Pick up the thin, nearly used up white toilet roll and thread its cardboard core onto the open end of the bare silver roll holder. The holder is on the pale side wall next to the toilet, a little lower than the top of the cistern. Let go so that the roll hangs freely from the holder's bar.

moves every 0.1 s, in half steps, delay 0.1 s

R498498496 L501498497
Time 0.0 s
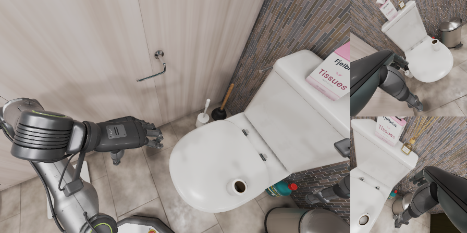C562 R586597258500600499592500540114t518487647i525624648m505625649r485625645l467623622e538598187 L469618284500600500408500460114t518513647i525376648m505376649r485375645l467377622e380607308

R498496496 L499494498e504500505
R498488496e498490501 L499488498e504494505
R498478496e498480501 L498476496e504482505
R498464496e499466503 L500464496e505470507
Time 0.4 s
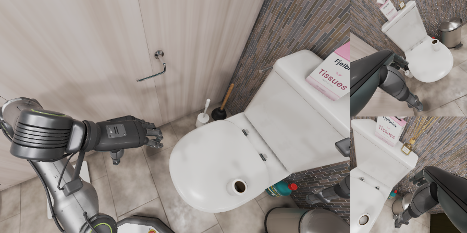C562 R586597258500600499592500540114t518487647i525624648m505625649r485625645l467623622e538598187 L469617284500600500408500460114t518513647i525376648m505376649r485375645l467377622e380607308

R498454496e496452502 L500450496e503456503
R499442498e489436500 L501440497e493438488
R499432498e477416497 L501430497e478422470
R498432496e481422497 L500432496e487428480
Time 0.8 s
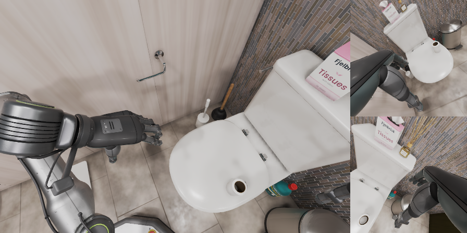C562 R586588258500600499592501540114t518487647i525624648m505625649r485625645l467623622e536587186 L469608284500600500408500460114t518513647i525376648m505376649r485375645l467377622e378596305

R496434495e484426498 L498432496e493434488
R498442496e498444501 L501440497e505448507
R499446498e501448502 L502442499e507450510
R498442496e501446502 L501442497e506450508
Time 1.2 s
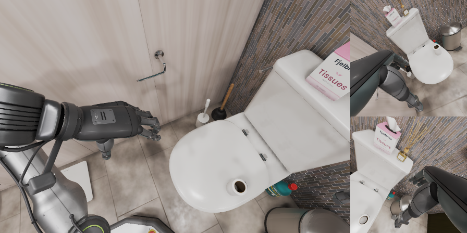C562 R586578258500600499592500540114t518487647i525624648m505625649r485625645l467623622e535577186 L469598284500600500408500460114t518513647i525376648m505376649r485375645l467377622e376586303

R498442496e496440500 L498440496e503446503
R498442496e496442502 L498442496e504448505
R498442496e496440500 L498442496e503446503
R498444496e499446503 L501444497e507450510
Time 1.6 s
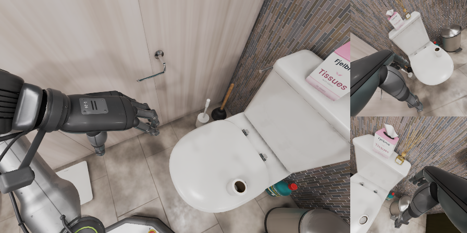C562 R586568258500600499592500540114t518487647i525624648m505625649r485625645l467623622e535567186 L469589284500600500408500460114t518513647i525376648m505376649r485375645l467377622e376576303

R498444496e498444501 L501442497e506448508
R498442496e498444501 L501440497e505448507
R498442496e498442501 L499440498e505446507
R498442496e498444501 L498440496e506448508
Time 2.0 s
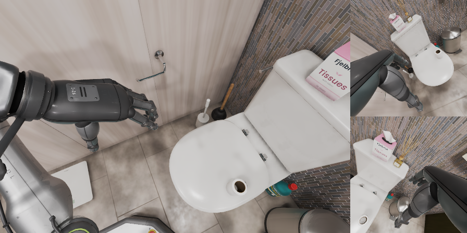C562 R586559258500600499592500540114t518487647i525624648m505625649r485625645l467623622e535558186 L469580284500600500408500460114t518513647i525376648m505376649r485375645l467377622e376567303

R498442496e496442502 L498440496e505446507
R498442496e496442502 L500440496e504446505
R498442494e499444503 L501442497e506448508
R496442495e501446502 L501442497e508450509
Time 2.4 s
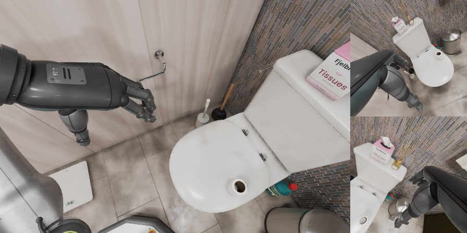C562 R586550258500600499592500540114t518487647i525624648m505625649r485625645l467623622e535549186 L469571284500600500408500460114t518513647i525376648m505376649r485375645l467377622e376558303

R498444496e499446503 L499442498e508450509
R498448496e502450504 L498444496e511454515
R498454496e513464505 L498450496e524468531
R498464494e516478506 L500462496e530480539
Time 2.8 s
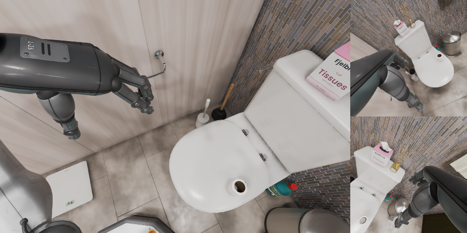C562 R586541258500600499592500540114t518487647i525624648m505625649r485625645l467623622e536541186 L469562284500600500408500460114t518513647i525376648m505376649r485375645l467377622e377550305

R498478496e511486504 L501476497e524490531
Le513496516
hold
hold
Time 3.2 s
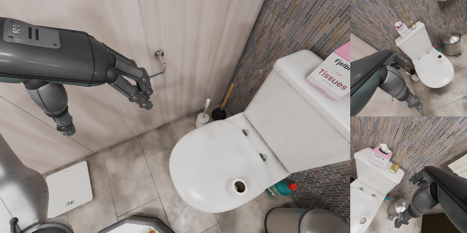C562 R586539259500600499592500540114t518487647i525624648m505625649r485625645l467623622e538540187 L469559284500600500408500460114t518513647i525376648m505376649r485375645l467377622e380549308

hold
hold
hold
L501496497
L504498498
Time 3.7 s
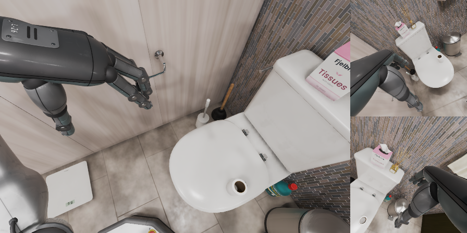C562 R586539258500600499592500540114t518487647i525624648m505625649r485625645l467623622e538540187 L469559284500600500408500460114t518513647i525376648m505376649r485375645l467377622e380548308

L509502500
L518508505497500499500
L527514508
R498498496 L538520512495502498500
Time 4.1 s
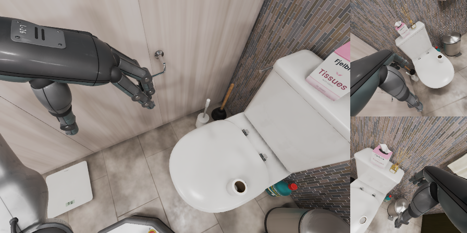C562 R586539258500600499592500540114t518487647i525624648m505625649r485625645l467623622e538540187 L471561285500600499408500460114t518513647i525376648m505376649r485375645l467377622e382549310

L546526515495502498500
L553532516494502496500
L561540519494502496500e554534544
L567548519492502497500e554540544
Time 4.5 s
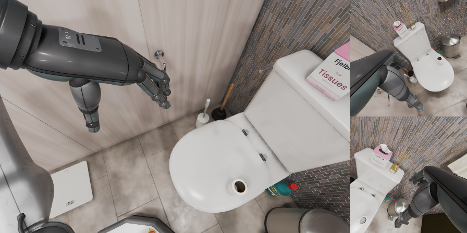C562 R586539258500600499592500540114t518487647i525624648m505625649r485625645l467623622e538539187 L479566288501600495408499461114t518513647i525376648m505376649r485375645l467377622e389554316

L571554517489502496500e556546543
L575562518489502494500e564556551
L579568516487502495500e564570546
L580576513486502493500e566576548
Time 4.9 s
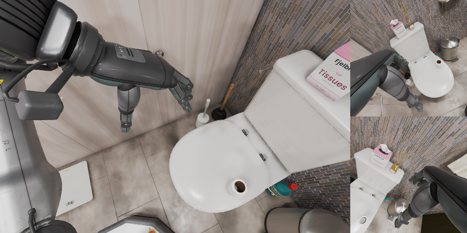C562 R586539258500600499592500540114t518487647i525624648m505625649r485625645l467623622e538540187 L491576291503599489407499462114t518513647i525376648m505375649r485375645l467377622e399562324

L580582509483500492500
L579586505483500492500
L576590504483498490500
L574592499483498490500
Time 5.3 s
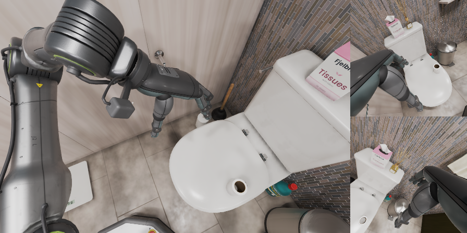C562 R586539258500600499592500540114t518487647i525624648m505625649r485625645l467623622e538540187 L504590293507598479407498463114t518513647i525376648m505375649r485375645l467377622e409577331

L568594497480498489500
L564594492480498489500
L558594488480496489500
L552590484480496489500
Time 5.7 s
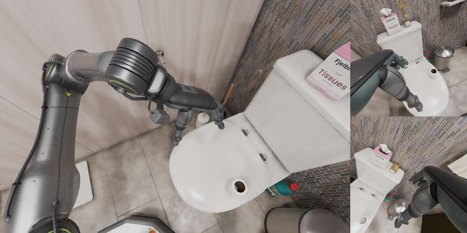C562 R586539258500600499592500540114t518487647i525624648m505625649r485625645l467623622e538540187 L516606292512594468408499462114t518513647i525376648m505375649r485375645l467377622e416594334

L547586482480494489500
L540582482481494491500
L535576480481494491500
L531570480482494493500
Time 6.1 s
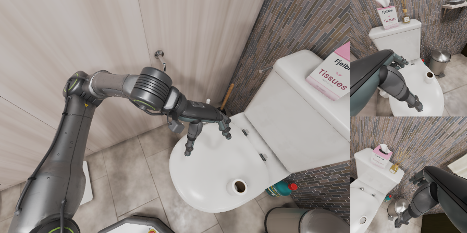C562 R586539258500600499592500540114t518487647i525624648m505625649r485625645l467623622e538539187 L523619289518589458409499459114t518513647i525376648m505375649r485375645l467377622e420612334

L526562480483494492500
L523554482486494493500
L517548484487494495500
L513538485489494494500
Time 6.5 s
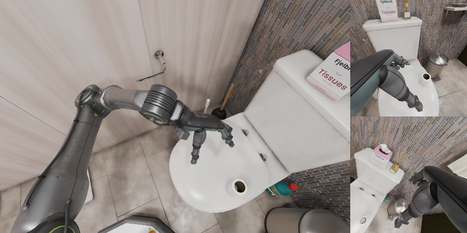C562 R586539258500600499592500540114t518487647i525624648m505625649r485625645l467623622e538539187 L528629286523584451410499457114t518513647i525376648m505375649r485375645l467377622e422625332

L510532487491496495500
L507522491494496496500
L505514491495498498500
L502506495
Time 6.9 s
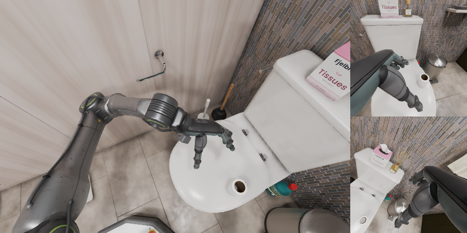C562 R586539258500600499592500540114t518487647i525624648m505625649r485625645l467623622e538539187 L529634284526581447411499455114t518513647i525376648m505375649r485375645l467377622e422632330

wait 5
L498496496
hold
hold
hold
L508522494493494494500t500498501i500502501m500502500r500502500l500502501
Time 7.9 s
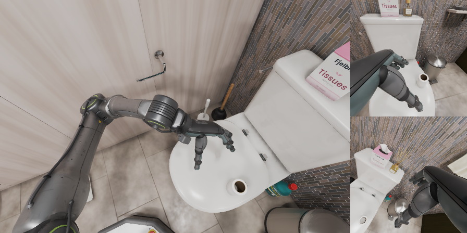C562 R586539258500600499592500540114t518487647i525624648m505625649r485625645l467623622e538539187 L529634284526581447411498455114t518513647i525376648m505375649r485375645l467377622e422632330

L520550491485488487500t500494501i500506501m500506500r500506500l500504502
L531586486476482480500t500493501i500506501m500509500r500509500l500506503
L539606483471478473500t500494500i500505500m500505500r500505500l500506503
L541616478468474470500t500495500i500504500m500505500r500505500
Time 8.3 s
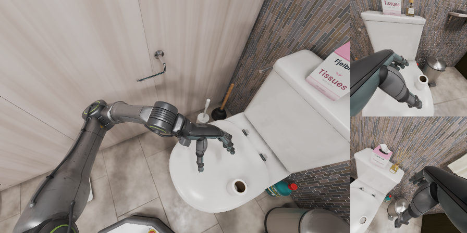C562 R586539258500600499592500540114t518487647i525624648m505625649r485625645l467623622e538539187 L532640283533575443413500450108t518507648i525382650m505381649r485381645l467381624e421642326

L539618474467472469500t500496500i500503500m500504500r500504500l500499500
L536614471468470470500t500497501i500501500m500501500r500503500l500501500
L532612469468468472500t500488501i500505500m500503500
L531608467471468473500t499500500i500501500m500501500l500501500
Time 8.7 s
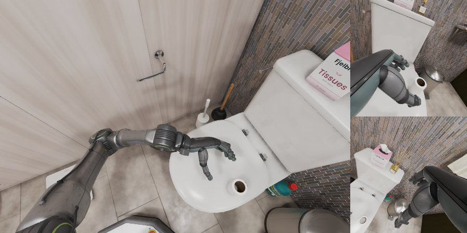C562 R586538258500600499592500540114t518487647i525624648m505625649r485625645l467623622e538539187 L541660279555555437423504437097t518501649i525386650m505386649r485386645l467386627e416678299

L532604464471468473500t500496500i500501500m500502500l499498499
L539592459469468474500t500506499i500499500m500499500
L547578451470470476500
L559556444478478484500
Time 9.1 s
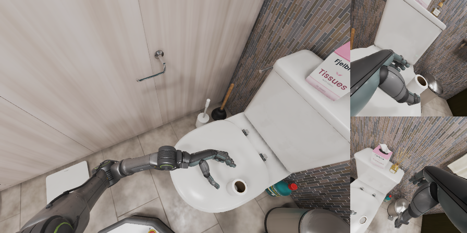C562 R586539258500600499592500540114t518487647i525624648m505625649r485625645l467623622e538539187 L547676273572535440435503424093t518499648i525388650m505387649r485386645l468390628e417698267

L566534441
L563518449
L550510459
L530504474m500501500
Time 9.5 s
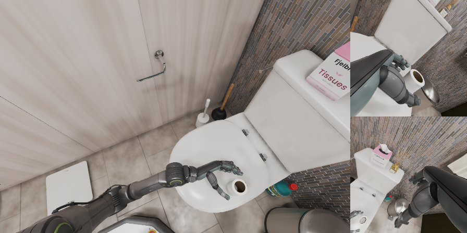C562 R586539258500600499592500540114t518487647i525624648m505625649r485625645l467623622e538539187 L558682265578526443441500419096t518501648i525388650m505387649r485386645l468390628e428705248

hold
hold
L501498497
hold
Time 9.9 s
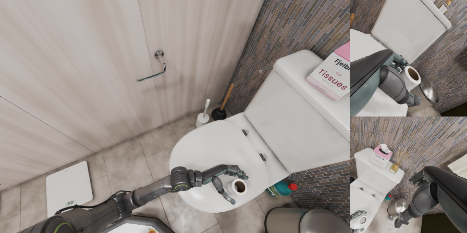C562 R586539258500600499592500540114t518487647i525624648m505625649r485625645l467623622e537539187 L561682263578526443441500419096t518501648i525388650m505388649r485386645l468390628e430705246

hold
Lt500496500i500502500m500504500r500503500l499504501
Lt500493500i500505500m500507500r500507500l499508502
Lt500490500i500508500m500510500r500510500l500509501
Lt500490500i500510500m500510500r500511500l499507499
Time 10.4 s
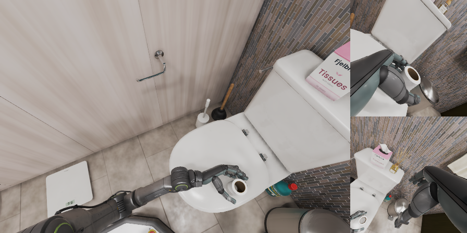C562 R586539258500600499592500540114t518487647i525624648m505625649r485625645l467623622e538539187 L561682263578526443441500419083t518494648i525393650m505395649r485393645l468400632e430705246

Lt500489500i500510500m500510500r500511500
Lt500489500i500510500m500510500r500510500l499505499
Lt500490500i500510500m500511500r500510500
Lt500491500i500510500m500505500r500505500l500505500
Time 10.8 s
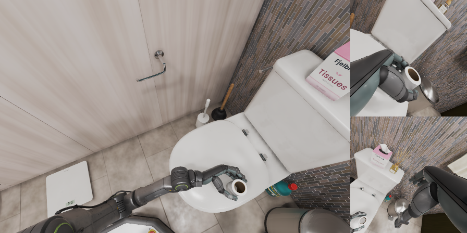C562 R586539258500600499592500540114t518487647i525624648m505625649r485625645l467623622e538539187 L561682263578526443441500419059t518483648i525405650m505406649r485405645l467406630e430705246

Lt500503500i500505500m500501500r500499500
Lt500501500m500501500r500501500l500503500
Lt500496499i500502499m500502499r500501500l500504500
Lt500490499i500505499m500504499l500501500
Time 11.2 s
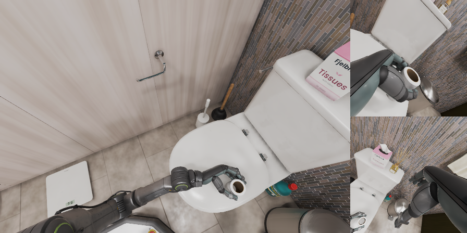C562 R586539258500600499592500540114t518487647i525624648m505625649r485625645l467623622e538539187 L561682263578526443441500419052t518481648i525412649m505410649r485408645l467411630e430705246

Lt500488499i500506499r500502500l500503500
Lt500490499m500504500
L500490500t500490499i500506500m500505500l500503500
L500476500i500506499r500503499
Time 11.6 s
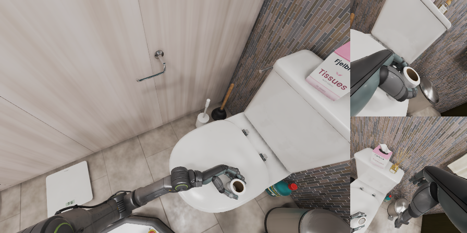C562 R586539258500600499592500540114t518487647i525624648m505625649r485625645l467623622e538539187 L561682263578526443441500419048t518478648i525413649m505412649r485409645l467414630e430705246

L498464501495506498500t500490498i500506499m500505499l500502500
L495462504489514494500
L487462510479524492500
L479464516472530490500
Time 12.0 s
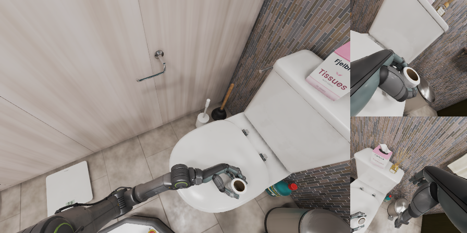C562 R586539258500600499592500540114t518487647i525624648m505625649r485625645l467623622e538539187 L560676263575521437436497423045t519477648i525415649m505413649r485410644l467415630e430703253

L469462520467534490500
L463460525466536491500
L458462529464536492500
L453462533465534494500
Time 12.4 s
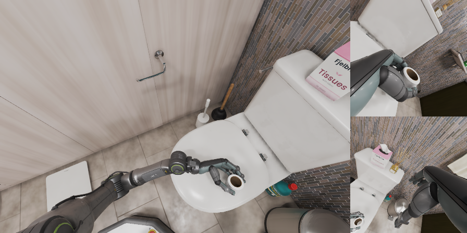C562 R586539258500600499592500540114t518487647i525624648m505625649r485625645l467623622e538539187 L554670266562504421422488438045t519477647i525415649m505413649r485411644l467416630e424697271

L451466537463532494500
L448468540463530494500
L442468543461530495500
L434464544460532493500
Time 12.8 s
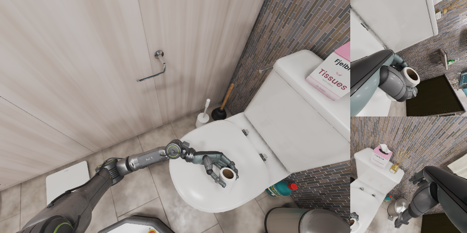C562 R586539258500600499592500540114t518487647i525624648m505625649r485625645l467623622e538539187 L545664272547485413412479456045t519476647i525415649m505413649r485411644l467416630e418690284

L426460545457534492500
L418458547453536488500
L412456549450536485500
L402454556446538480500
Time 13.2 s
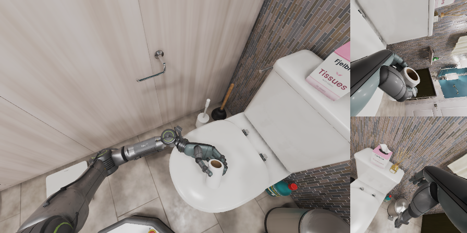C562 R586539258500600499592500540114t518487647i525624648m505625649r485625645l467623622e538539187 L534658278531465412406476477045t519476647i525415649m505414649r485411644l467416630e413685290

L394454563444538476500
L389454572442538473500
L389458576442538471500
L389462576443538470500
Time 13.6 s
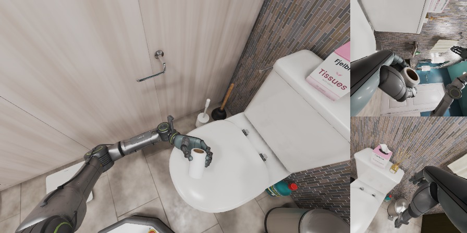C562 R586539258500600499592500540114t518487647i525624648m505625649r485625645l467623622e538539187 L514649291505434425401486506044t519476647i525415649m505414649r485411644l467416630e408681294

L389470576443538468500
L388474575443540468500t499491499i500505499l500501500
L390480574444540467500
L392482568444540466500
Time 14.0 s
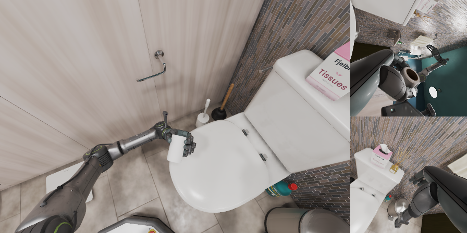C562 R586539258500600499592500540114t518487647i525624648m505625649r485625645l467623622e538539187 L494643304479416451404508527044t518477648i525415649m505414649r485411644l467416630e408681293

L394484568445540465500
L397484569447542464500
L400482572448542461500
L400484572448540461500
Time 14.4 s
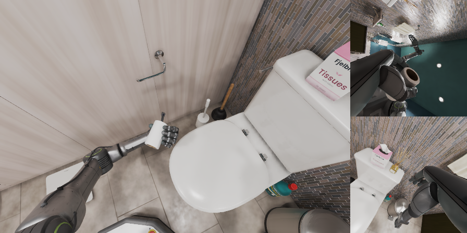C562 R586539258500600499592500540114t518487647i525624648m505625649r485625645l467623622e538539187 L476640318455412484416535540044t518476648i525415649m505414649r485411644l467416630e407683291

L403486573448540461500t499492499r500501501
L408490570448540460500
L415492570449540459500
L419492570451540458500t500492499i500504499r500502500
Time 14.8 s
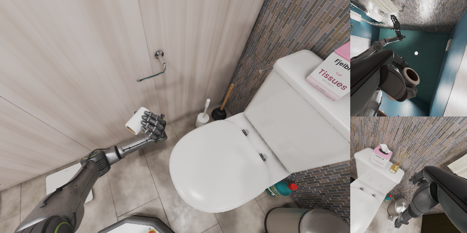C562 R586539258500600499592500540114t518487647i525624648m505625649r485625645l467623622e538539187 L460639332437424519435564542045t518477648i525415649m505414649r485411645l467416630e403684288

L423494573451540458500
L426496576451540458500
L431498578453540457500
L435500581453538457500
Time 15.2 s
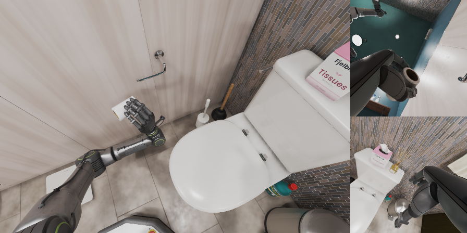C562 R586539258500600499592500540114t518487647i525624648m505625649r485625645l467623622e538539187 L447639346430449551461586533045t518477648i525415649m505414649r485412645l467416630e397682288

L443500579456536458500
L452500575459534461500
L463498566465528465500
L474496551473522473500
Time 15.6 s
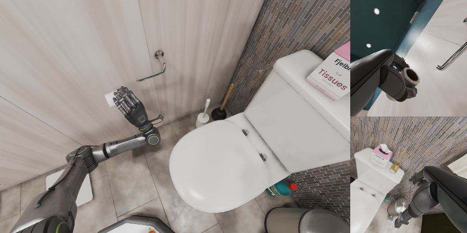C562 R586539258500600499592500540114t518487647i525624648m505625649r485625645l467623622e538539187 L438641360434479572486598516045t518477648i525415649m505414649r485412645l467416630e390675293

L483496536482514479500
L493496518490508487500
L496496506
hold
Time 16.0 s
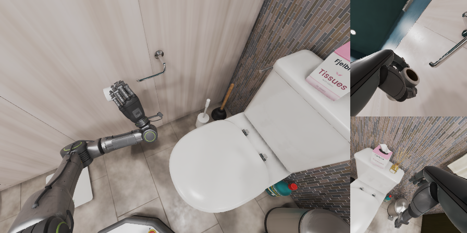C562 R586539258500600499592500540114t518487647i525624648m505625649r485625645l467623622e538539187 L436642365437491577496600508045t518477648i525415649m505414649r485412645l467416630e388671296

hold
L499496498
hold
L511498521
L526502554499498503500
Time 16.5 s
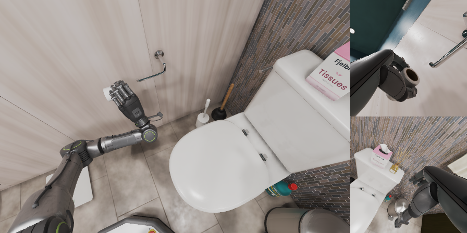C562 R586539258500600499592500540114t518487647i525624648m505625649r485625645l467623622e538539187 L437641366437492577496600508045t518477648i525415649m505414649r485412645l467416630e388671297

L537502565498498505500
L540502552
L546500535
L554498524
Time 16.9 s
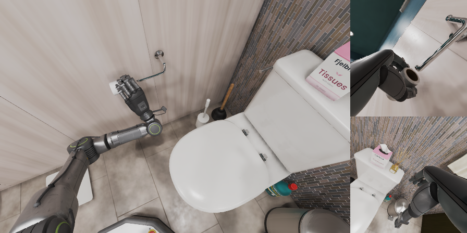C562 R586539258500600499592500540114t518487647i525624648m505625649r485625645l467623622e538539187 L443642375436491576494600507045t518477648i525415649m505414649r485412645l467416630e397672300

L563498525
L569498529
L580498533
L590496537
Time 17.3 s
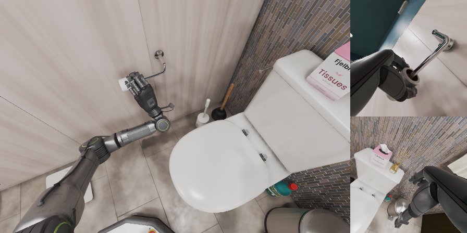C562 R586539258500600499592500540114t518487647i525624648m505625649r485625645l467623622e538540187 L454642380436491576494600507045t518477648i525415649m505414649r485412645l467416630e409674302

L592498536
L589500535
L573504527
L555508522
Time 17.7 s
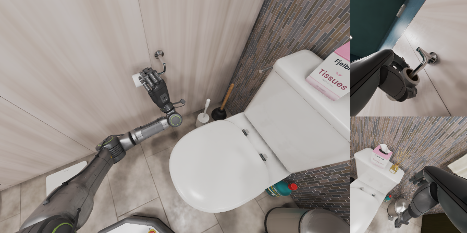C562 R586539258500600499592500540114t518487647i525624648m505625649r485625645l467623622e538540187 L468643386436491576494600507045t518477648i525415649m505414649r485412645l467416630e426676303

L536512513t501491499r500502499
L519514509
L508510503
L503506501
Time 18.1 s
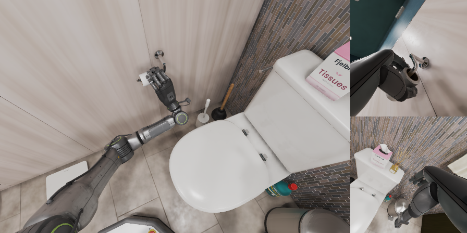C562 R586539258500600499592500540114t518487647i525624648m505625649r485625645l467623622e538540187 L473645388436491577494600507045t519477648i525415649m505414649r485412644l467416630e432676302

hold
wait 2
Lt499495499i500502500m500502499r500501500
L498500496t500499500i500501500m500501500r500501500
Lt500501500i500499500m500499500r500499500
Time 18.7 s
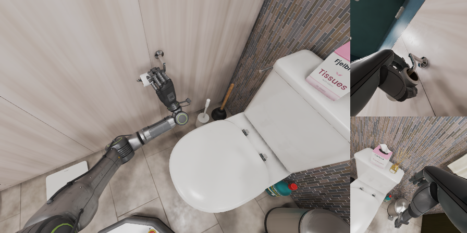C562 R586539258500600499592500540114t518487647i525624648m505625649r485625645l467623622e538539187 L473646389437491577494600507045t519478648i525415649m505414649r485412644l467416630e432676302

Ll500499500
Lt500501500i500499500m500499500r500499500l500498500
Li500499500m500499500r500499500l500498500
L499496498t500503500i500496500m500496500r500496500l500496500
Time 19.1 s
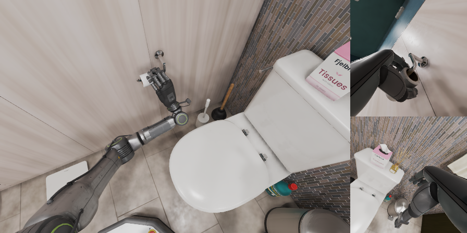C562 R586539258500600499592500540114t518487647i525624648m505625649r485625645l467623622e538539187 L473646388437491577494600507049t519480648i525413649m505412649r485411645l467415630e432677302

Lt500507500i500492500m500492500r500493500l500490500
L499496492t500509500i500489500m500489500r500490500l500486500
L496494480t500510500i500488500m500489500r500489500l500485500
L490494452t499510500i500488500m500489500r500489500l500488499
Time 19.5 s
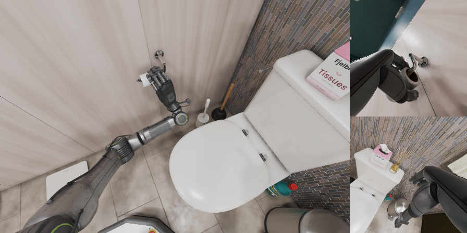C562 R586539258500600499592500540114t518487647i525624648m505625649r485625645l467623622e538539187 L473646387437491577494600507070t518489648i525402649m505401649r485400645l467399630e432677302

L484490422t499510500i500489500m500489500r500490500l500490498
L476484395m500493500
L471476377l500496499
L469464368
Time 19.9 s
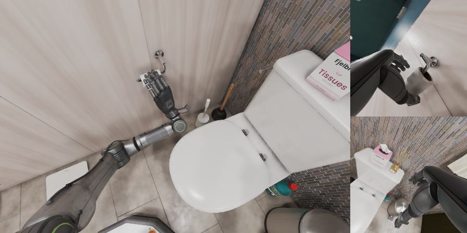C562 R586539258500600499592500540114t518487647i525624648m505625649r485625645l467623622e538539187 L470644373437491577494600506090t517498648i525391649m505391649r485390645l467389628e424682296

L471458369
L475458387
L480466413
L487478445
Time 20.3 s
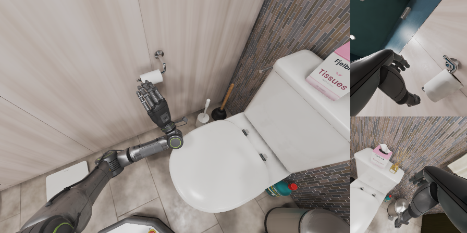C562 R586538258500600499592500540114t518487647i525624648m505625649r485625645l467623622e538539187 L466639354437492577494600506090t517499648i525391649m505391649r485390645l467390628e418688287

hold
hold
L498496496
hold
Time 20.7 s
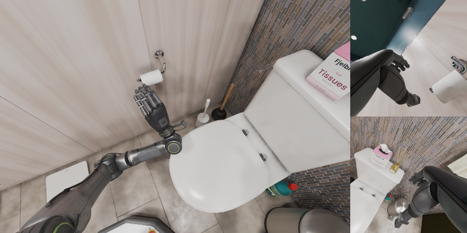C562 R586539258500600499592500540114t518487647i525624648m505625649r485625645l467623622e538539187 L466637351437491577494600507090t517499648i525391649m505391649r485390645l467390628e418689286

hold
hold
hold
hold
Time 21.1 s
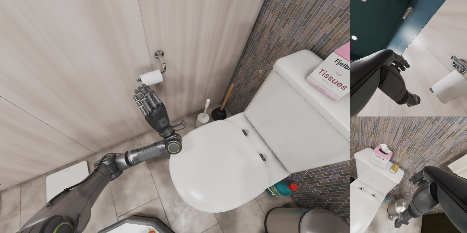C562 R586539258500600499592500540114t518487647i525624648m505625649r485625645l467623622e538539187 L465637351437491577494600507090t517499648i525391649m505391649r485390645l467390628e418689286

hold
hold
hold
hold
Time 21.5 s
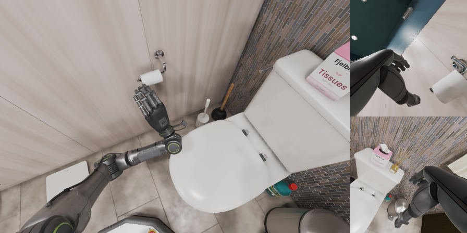C562 R586539258500600499592500540114t518487647i525624648m505625649r485625645l467623622e538539187 L466637351437491577494600507090t517499648i525391649m505391649r485390645l467390628e418689286

done
